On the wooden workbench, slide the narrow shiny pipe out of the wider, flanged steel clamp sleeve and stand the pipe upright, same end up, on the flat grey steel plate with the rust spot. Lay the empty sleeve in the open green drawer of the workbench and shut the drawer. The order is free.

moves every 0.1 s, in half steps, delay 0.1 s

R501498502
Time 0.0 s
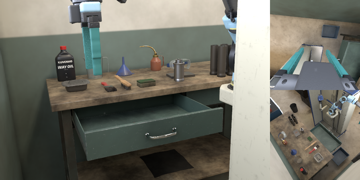C514 R473525400500600500466500594080e551445443

R506500519
R516502548e515482541
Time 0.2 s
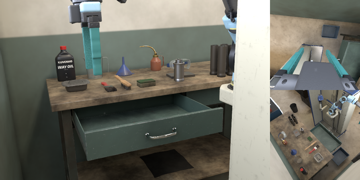C514 R474525401500600500466500594080e551444444

R526504576499502503500e528472562
R532504595500504504500
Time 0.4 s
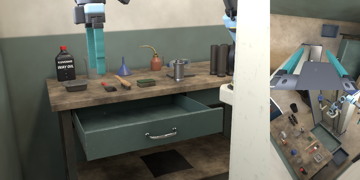C514 R476526409499600500467500594080e554441450

R537506602500504504500
R539508607499504503500
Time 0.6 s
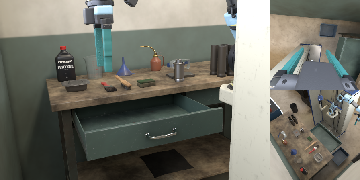C514 R480527420497600500468499595080e561438456

R537508608497506503500
R533508610498506505500
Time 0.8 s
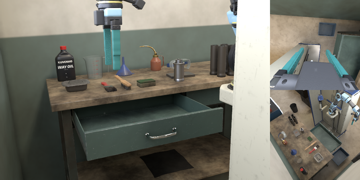C514 R484528432496600499470500595080e567435460

R535508609500506504500
R536508606500508504500
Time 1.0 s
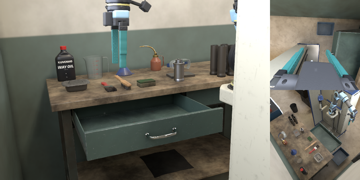C514 R487529443494600498472500596080e573434464

R536506604498510505500
R536508606499510507500
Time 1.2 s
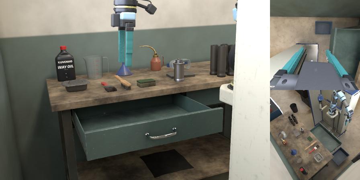C514 R491530455492600498476500597080e579432467

R537510608501510506500
R538510605501510506500
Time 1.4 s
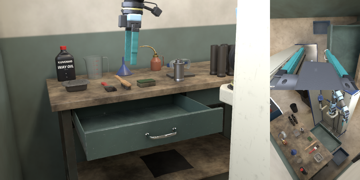C514 R495531466489599498479500598080e585432469

R537508604499512507500
R537506604499514509500
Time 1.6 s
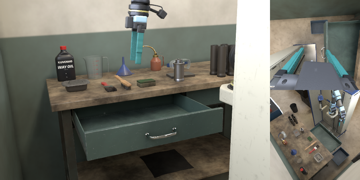C514 R499532478486599497484500599080e589431470

R539506603501514508500
R541508602501514508500
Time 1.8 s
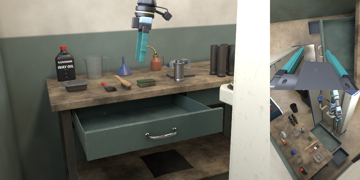C514 R503533489482598498489500599080e593431471

R543510601500514511500
R544514603500516511500
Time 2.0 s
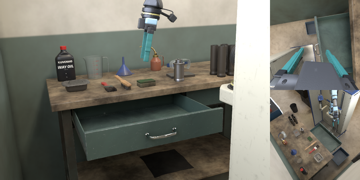C514 R508534500478598499494500600080e597431472

R544514603500518511500
R544514605500518511500
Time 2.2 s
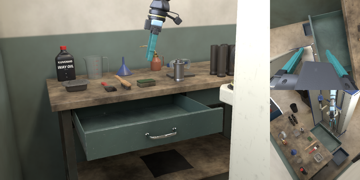C514 R513536511474597500501500600080e598431472

R544510605503518512500
R544510605503520512500
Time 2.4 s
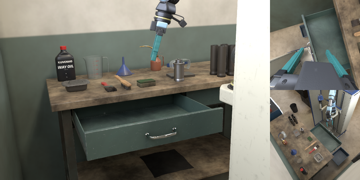C514 R517537523470595502507500600080e598431473

R546510602503520512500
R546510602503520512500
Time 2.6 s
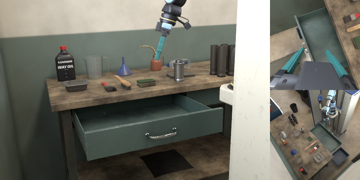C514 R522538534466594505515500599080e596431474

R546508602504522514500
R544506605504524514500
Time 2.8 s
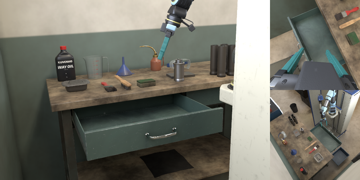C514 R527539545462592508522500597080e592432476

R547506606505524513500
R549508605505524513500
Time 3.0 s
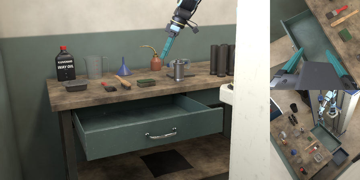C514 R532540556458590513531500595080e587432479

R549510605508524514500
R549512605508526514500
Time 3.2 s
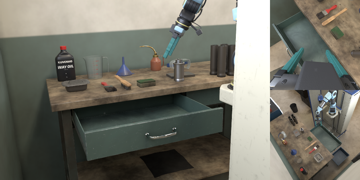C514 R537541568455587519539500592080e581433484

R549510605508526514500
R548506603509526516500
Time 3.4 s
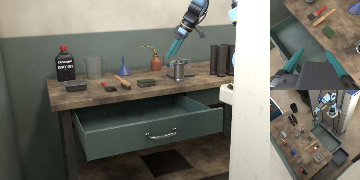C514 R543542579453584526548500588080e576435491

R551506604511528515500
R553508604513530514500
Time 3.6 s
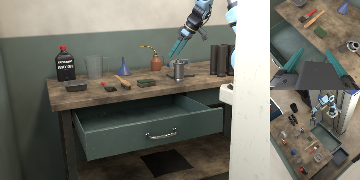C514 R548543591451580534557500582080e572438498

R553510606513530514500e474530567
R556508607513530514500
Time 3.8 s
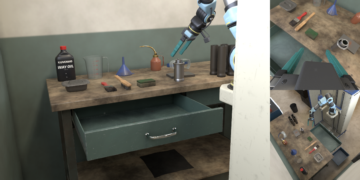C514 R554544602451576543566500575080e570441505

R556508607514532513500
R557510604516534513500
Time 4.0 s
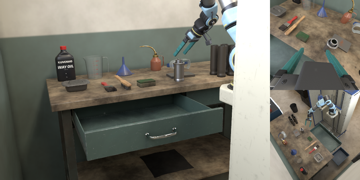C514 R560545614453571552574500567080e568445513

R548510588515530511500
R536504565512522508500
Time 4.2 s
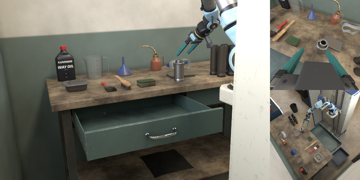C514 R566547624457567561581500558080e568449520

R521500539509514505500
R509498516
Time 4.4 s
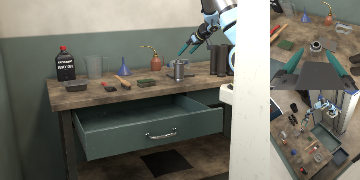C514 R568547629459564565584500554080e567451523

hold
hold
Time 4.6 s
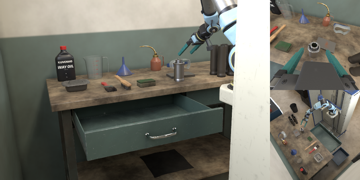C514 R569547630459563566585500553080e567451523

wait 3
R499498498
hold
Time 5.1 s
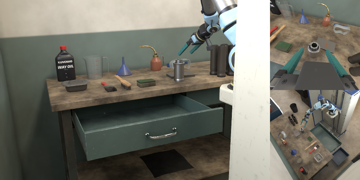C514 R569547629459563566585499553080e567451523

R499498498
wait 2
R494510511
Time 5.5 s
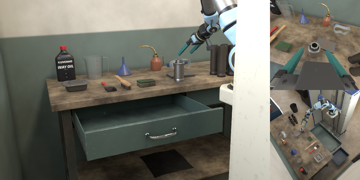C514 R568547629459563566585499553080e567451522

R486522523
R479532533
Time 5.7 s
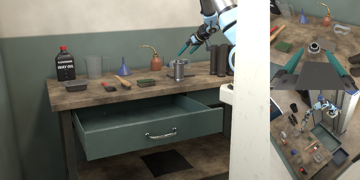C514 R567549632459563566585499553080e566453525

R475536534500500500486
R477534532
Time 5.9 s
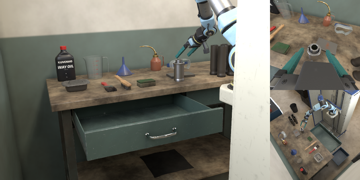C514 R564553636459563566585500553075e564457529

R480526526
R485518521
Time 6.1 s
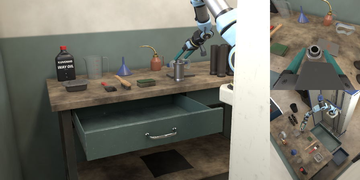C514 R562557639459564565585500553066e562460532

R488514518
R494508511
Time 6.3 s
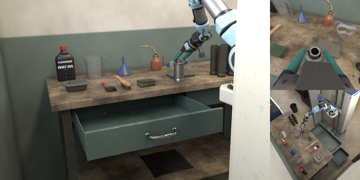C514 R561558641459564565585500553066e561462534

hold
hold
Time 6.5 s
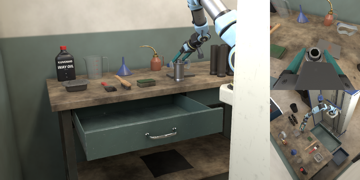C514 R560559642459563566585500553066e561462534

R501500497500500500460
R499500498500500500460
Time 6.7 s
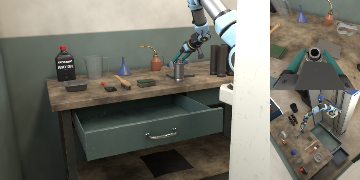C514 R560559641459563566585500553062e561462534

R500498500500500500460
R500498500500500500460
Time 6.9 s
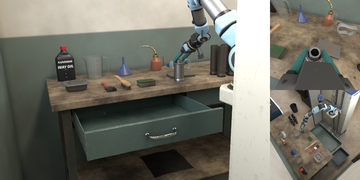C514 R560559642459563566585500553044e561463534

R502498499500500500460
R501498497500500500490
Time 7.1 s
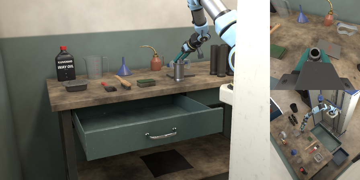C514 R560559642459563566585499553039e561462534

R502498499500500500490
R502498499500500500490
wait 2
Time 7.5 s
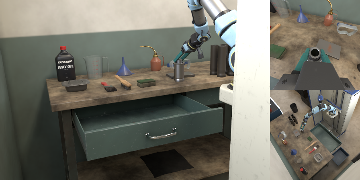C514 R560559642459563566585500553039e561462534

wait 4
R504498498
hold
hold
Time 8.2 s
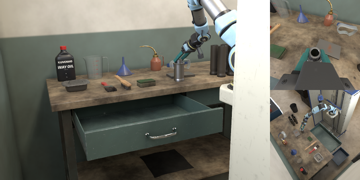C514 R560559642459563566585500553039e561462534

hold
R502478499
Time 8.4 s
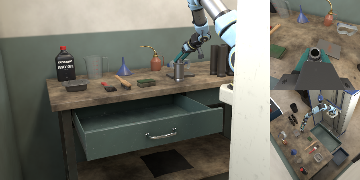C514 R560559642459563566585500553039e561462534

R502454499
R500420500
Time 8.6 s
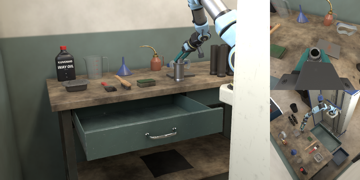C514 R561555642459564565585499553039e562460532

R504402498e511462459
R504390498
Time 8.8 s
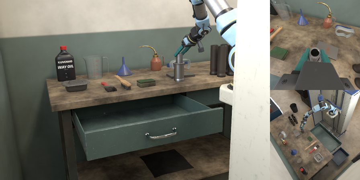C514 R561545641459564565585499553039e563456528

R502396499
R503410507
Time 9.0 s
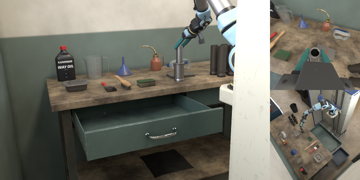C514 R561534641459564565585499553039e565452523

R504436516501502502500
R508466529501504502500
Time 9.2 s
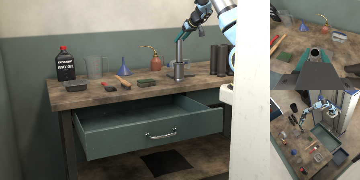C514 R561527643460564565585500553039e566451522

R512494545503506501500
R517522560503508501500
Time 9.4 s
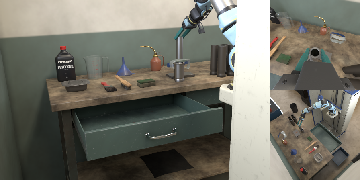C514 R563527648461564566586500551039e565453525

R521542569501510502500
R520558572500512500500
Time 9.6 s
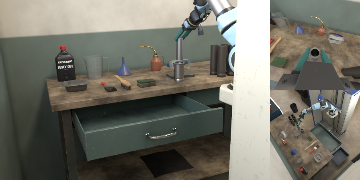C514 R565531656463563568588500548039e565459532

R514566570502512499500
R511568563502512499500e488568559
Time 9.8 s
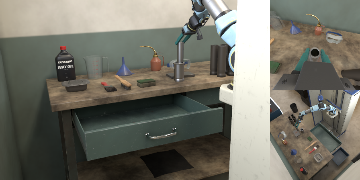C514 R566539664466563570590500544039e564466539

R510564554500510500500
R507552538500508500500
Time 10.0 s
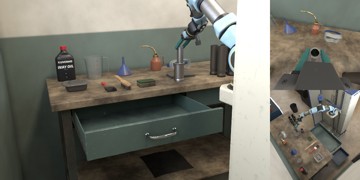C514 R567547670469563571591500541039e563473545

R507538521500506500500
R501526508
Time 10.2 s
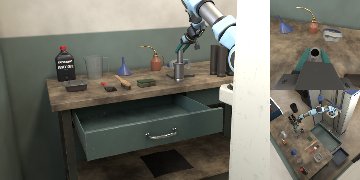C514 R568552673470564571592500539039e563477547

R501518502
R502508499
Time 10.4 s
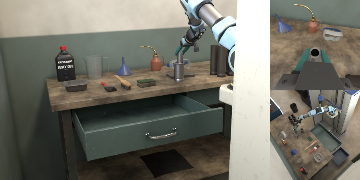C514 R568554673471564571592499538039e563479548

R501500497
hold
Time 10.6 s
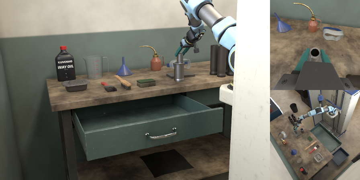C514 R568555674471564571592500538039e563479549

hold
R501500497501500502515
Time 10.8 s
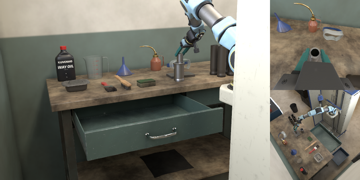C514 R568555673471564571592500538039e563479549

hold
R501500497500500500500
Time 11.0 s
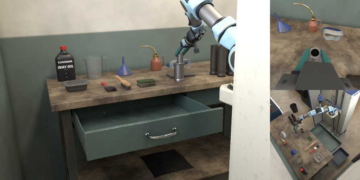C514 R568555673470563572592500538048e563479549

hold
hold
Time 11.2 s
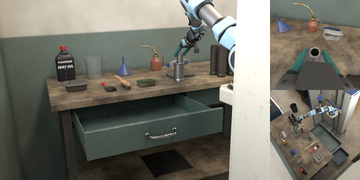C514 R568555673471563572592500538054e563479549

R500498500
R503492492500500500526
R511478476
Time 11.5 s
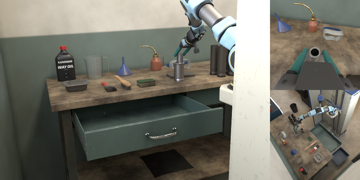C514 R568555673471563572592500538059e563478548

R515466454
R518460434500496500500
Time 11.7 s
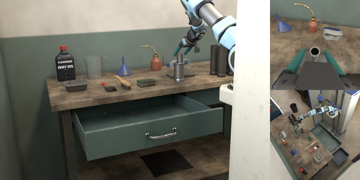C514 R569552670471563572592500538077e563473545

R512468417503488501500e508438451
R505486404503480501500
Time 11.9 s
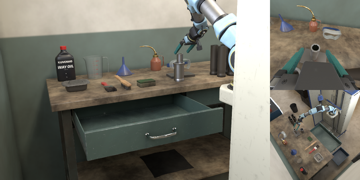C514 R571548662469563571592500540080e564466539

R497510401503476501500
R495528402503472503500
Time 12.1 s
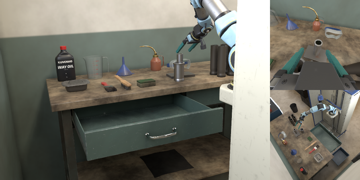C514 R571547652463562570588499547080e566461535

R496548415502470504500
R500562428501470502500
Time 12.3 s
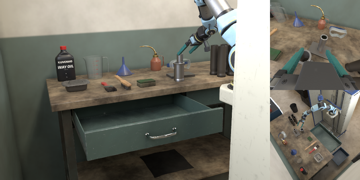C514 R570551641455560566583499556080e568460534

R500562448501476502500
R502552464501482502500
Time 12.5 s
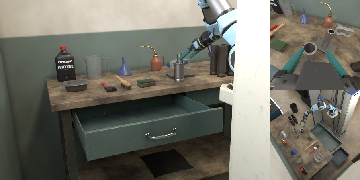C514 R570558635449560562577499564080e570462537

R500536478501488502500
R501516491
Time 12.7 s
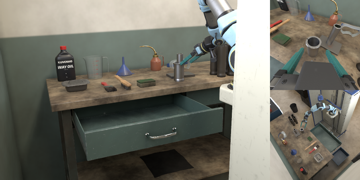C514 R570563631445559559573500569080e571464540

hold
hold
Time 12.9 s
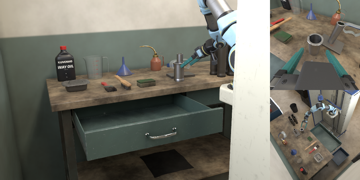C514 R570565631444559558572500569080e571464540

R491510510
R479524522
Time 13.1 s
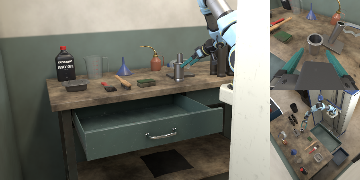C514 R570565632444559558572500569080e570465541

R468534531
R465538535
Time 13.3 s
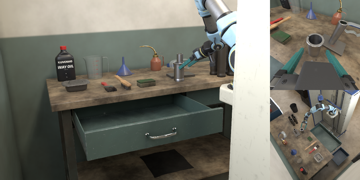C514 R566569635444559558572500569080e569469543

R468534533
R475526528
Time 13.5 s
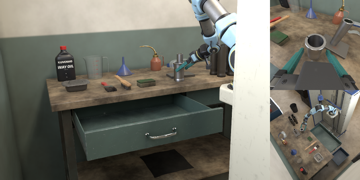C514 R563573639444559558572500569080e567473546

R479518522
R484516518
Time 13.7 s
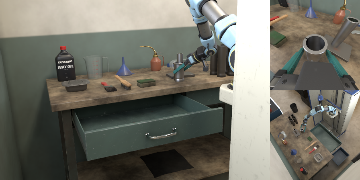C514 R560576641444559558572500570080e566475548

R491508510
hold
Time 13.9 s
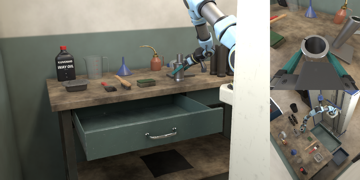C514 R559577643444559558572500569080e566477549

hold
R499498498500500500460
R500498500500500500460
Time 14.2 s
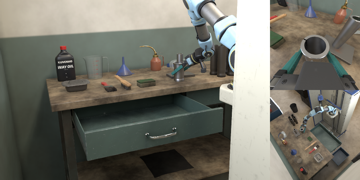C514 R559577643444559558572500569080e565477548

R502498499500500500460
R502498499500500500460
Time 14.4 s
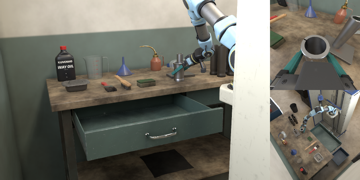C514 R559577643444559558572500569066e565477549

R502498499500500500460
R502498499500500500490
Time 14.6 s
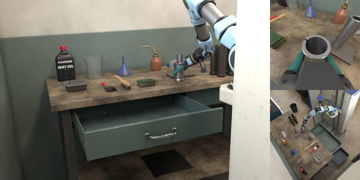C514 R559577643444559558572500569059e565477549

R502498499500500500490
R502498499500500500490
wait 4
R500472500
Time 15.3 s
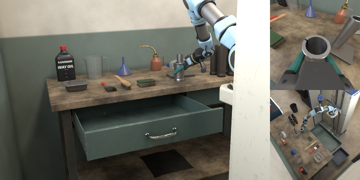C514 R559577643444559558572500570059e566477549

R499446498
R495428487498500496500
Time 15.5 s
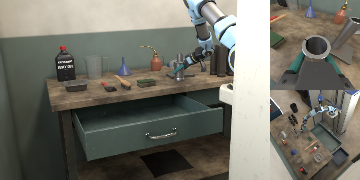C514 R559572643444559558572500569059e566474546

R492432471492502492500
R482452447486502488500e472448440
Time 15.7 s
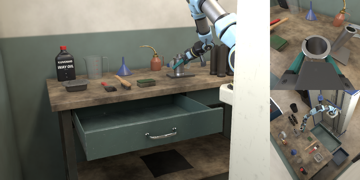C514 R558565640446562557572500569059e565468541

R473480427481502482500
R466502410475504478500
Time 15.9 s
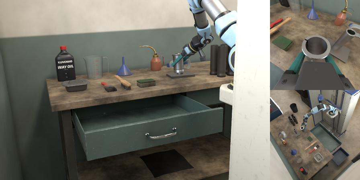C514 R555563632451570552573500569059e561463534

R466510404472504475500
R465516402471504473500
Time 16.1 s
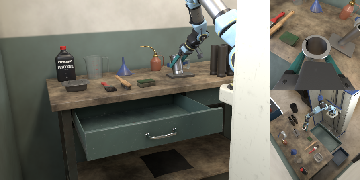C514 R551565622459579546574500567059e556458527

R465518402471504473500
R468518403472504475500
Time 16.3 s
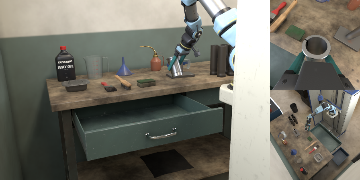C514 R548567612468587537575499566059e551456520

R467520401470504476500e433506444
R469524400470506476500
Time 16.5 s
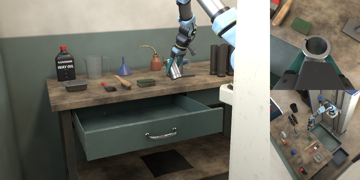C514 R544569601476593528576500565059e545456513

R469528400469506474500
R471528401470506476500
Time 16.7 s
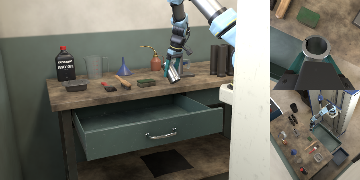C514 R541573591486597518578500563059e537458508

R472530403470508476500
R475534404468510477500e432546463
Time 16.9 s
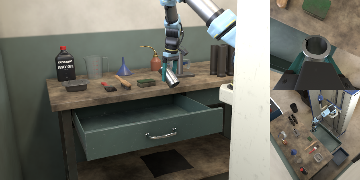C514 R537576581495600508579499561059e531461503

R475540404468510477500
R475544406469510478500
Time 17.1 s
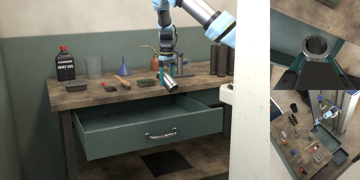C514 R535581570504600496582499558059e524467499

R477548410467510479500
R481554415467512479500
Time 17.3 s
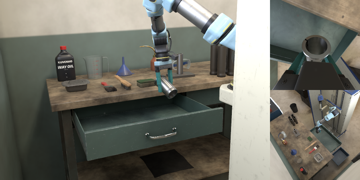C514 R532586561511598484584500555059e519472498

R483564418468514481500e452570505
R485572428469512483500
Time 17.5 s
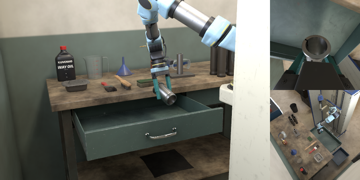C514 R530593552517595472586499550059e513479498

R488580436470512485500
R493590457475508487500
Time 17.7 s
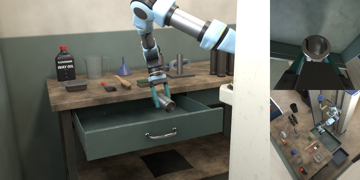C514 R528602545521589461588499547059e509488501

R500592480481504491500e475594543
R501576493487502495500
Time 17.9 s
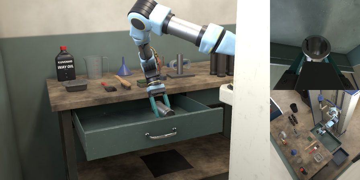C514 R528613543524585454589499545059e506498506

R501554497492500497500
R502536499
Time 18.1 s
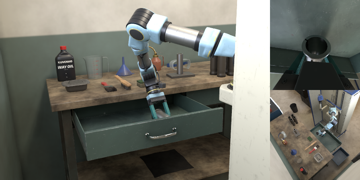C514 R528620542525583451589500545059e506505509

R502524499
R500510500
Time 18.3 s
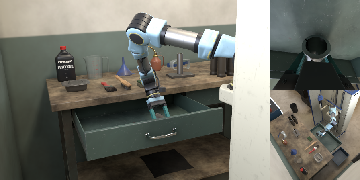C514 R528623542526583451589500545059e505507510

hold
hold
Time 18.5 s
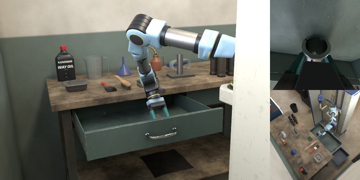C514 R528624542526583451589500546059e505507510

R500496500
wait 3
R502498499500500500519
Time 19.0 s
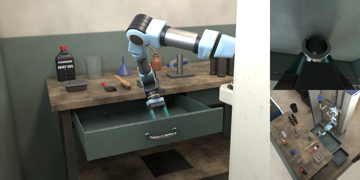C514 R528624542526583451589500545059e505507510

hold
hold
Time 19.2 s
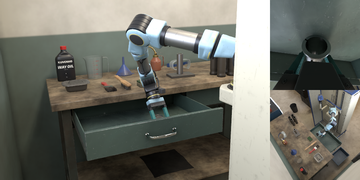C514 R528624542526583451589500546068e505507510

hold
hold
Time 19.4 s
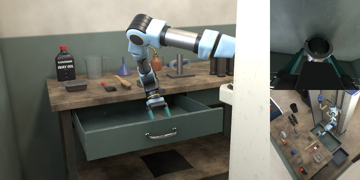C514 R528624542526583451589500545078e505507510

R501482497
R499460494503502501500
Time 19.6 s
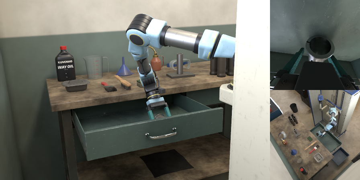C514 R528623542526583451589500545078e505506510

R498430490505502502500
R496408486506502504500e512424456
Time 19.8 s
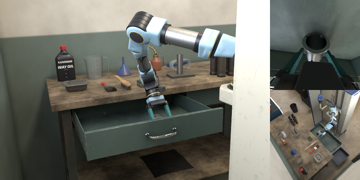C514 R528618541525584452589499545078e506500507

R498398481506502504500
R504402472506502504460
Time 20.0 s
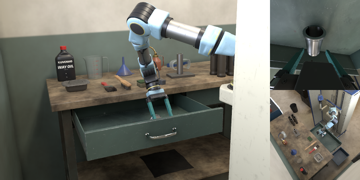C514 R528607540523586454590500544078e508490501

R503414455508502503460
R501432436510502504460e524422418
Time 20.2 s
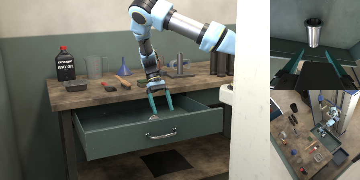C514 R528597536521587456590500543072e511480494

R502458419512502503462
R507478404513504505500
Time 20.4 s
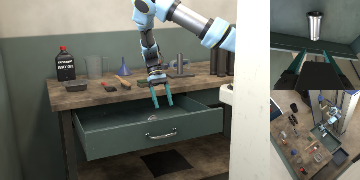C514 R528591529519590460591500542054e514473484

R506492396513504505500e534444405
R505496394513504505500
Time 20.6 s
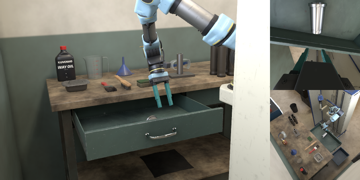C514 R529589518516592464591500541036e518466474

R504506396513504505500e539460412
R504514403511504506477
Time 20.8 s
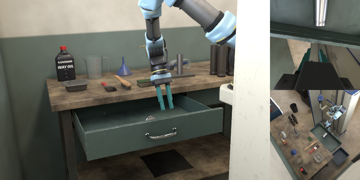C514 R529589506514594469592499540030e522461464

R503534420511504506500
R500554444511502506500e491514463
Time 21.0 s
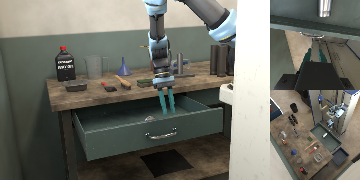C514 R529592496511596473592500538016e525459458

R498578470510502504500
R496594491510502502500
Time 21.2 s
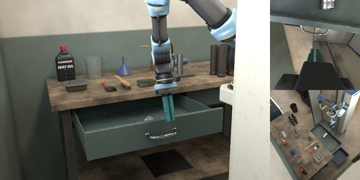C514 R529599491509597477593500538003e521464456

R497588508508502503500e437572520
R495572515506502504500
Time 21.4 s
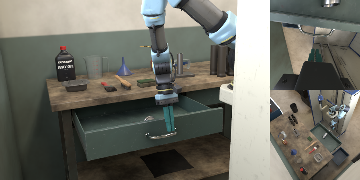C514 R529610491509598480593499537003e514472458

R490548528
R484524539
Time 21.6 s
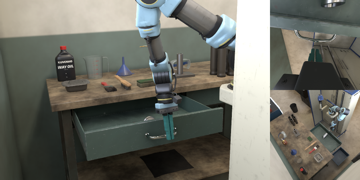C514 R528617493508598482593499536003e509478461

R481508547503500503500
R481502553508500503500
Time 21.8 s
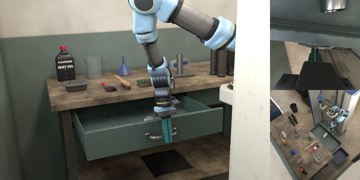C514 R526619497507598482593500536003e508480464

R474502576518502506500e492512512
R468504594526502511500
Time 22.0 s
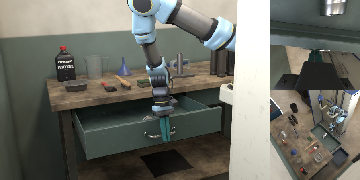C514 R524619503506599486593499536003e507481465

R463506607534502514500e490518507
R459506609536502513500
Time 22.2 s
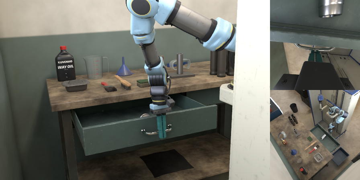C514 R520619514501600496594500535003e506482467

R459502609535502511500
R461500612536502513500e476546495
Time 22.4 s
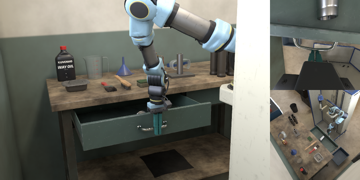C514 R516620525497599510594499535003e505485467

R462500610534500514500
R459498609534500514500
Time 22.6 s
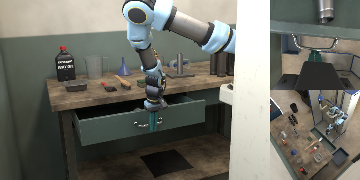C514 R512620537492597523594499534003e502492466

R457496609536502513500
R456496606536502513500
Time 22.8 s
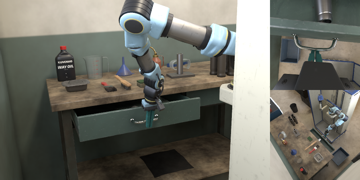C514 R507620549488593535594500534003e498500464

R458496605536502513500
R460494606535502511500
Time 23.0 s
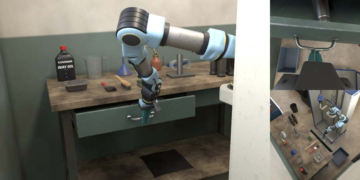C514 R503620560484587547594500533004e495511462

R466494595531500511500
R474494578524500510500
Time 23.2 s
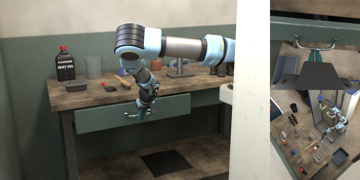C514 R498620572481579558595499532003e494522462

R483498557515502505500
R489500541508502503500
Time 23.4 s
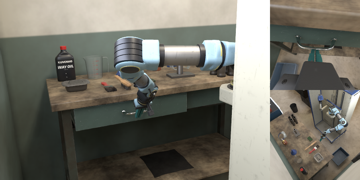C514 R496620579479574563595500532003e493528463

R493500529503500501500
R493500525
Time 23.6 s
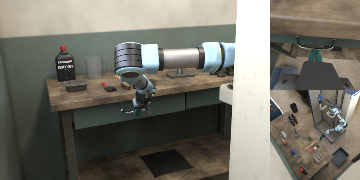C514 R495620583478573565595500532003e493530466

R495500515
R501500506
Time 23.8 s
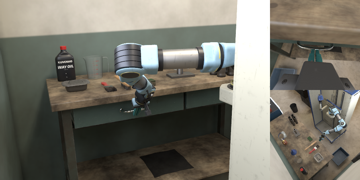C514 R494620586478573565595499532003e493529468

hold
hold
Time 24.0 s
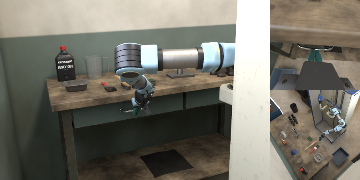C514 R494620586478573565595499532003e493530468

hold
R511494474500500500540
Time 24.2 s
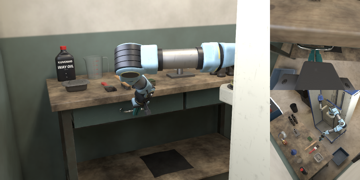C514 R494620586478573565595499532003e493530468

R520488446500500500540e502490449
R526474424500500500540
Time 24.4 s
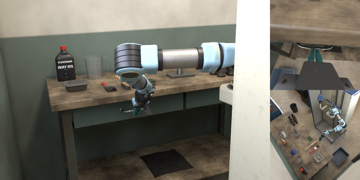C514 R495619582478573565595499532014e493529462

R531460415500500500540
R529450420500500500540
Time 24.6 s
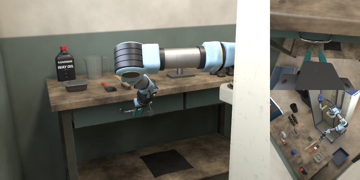C514 R498616574478573565595499532032e495526453

R525446435500500500540e518442440
R518456460500500500534
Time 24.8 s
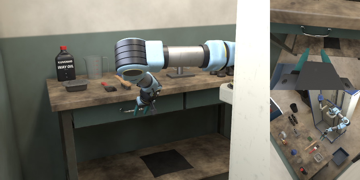C514 R501610565478573565595500532050e496520446

R510470478
R505484491
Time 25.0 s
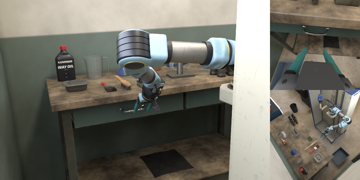C514 R503606562478573565595500532068e498516444

hold
hold
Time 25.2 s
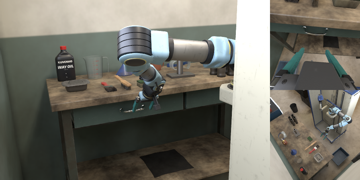C514 R503605561478573565595500532079e498515443

R500500500
hold
hold
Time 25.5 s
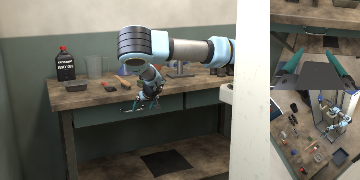C514 R503605561478573565595500532079e498516443

hold
R501500502
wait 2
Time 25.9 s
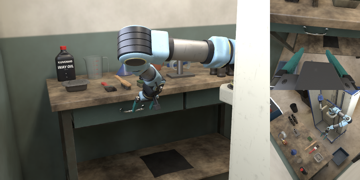C514 R503605561478573565595500532079e498516443

R500498500
hold
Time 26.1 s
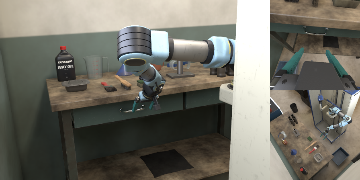C514 R503605561478573565595500532079e498516443

hold
hold
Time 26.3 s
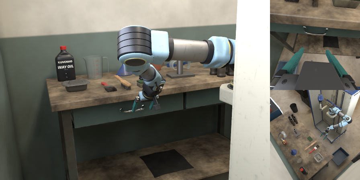C514 R503605561478573565595500532079e498516443

hold
hold
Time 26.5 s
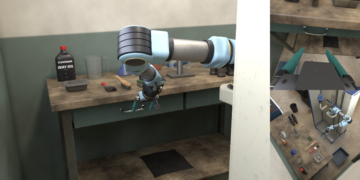C514 R503605561478573565595500532079e498516443

hold
hold
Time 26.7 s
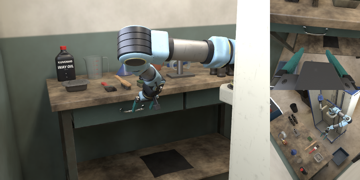C514 R503605561478573565595500532079e498516443

done
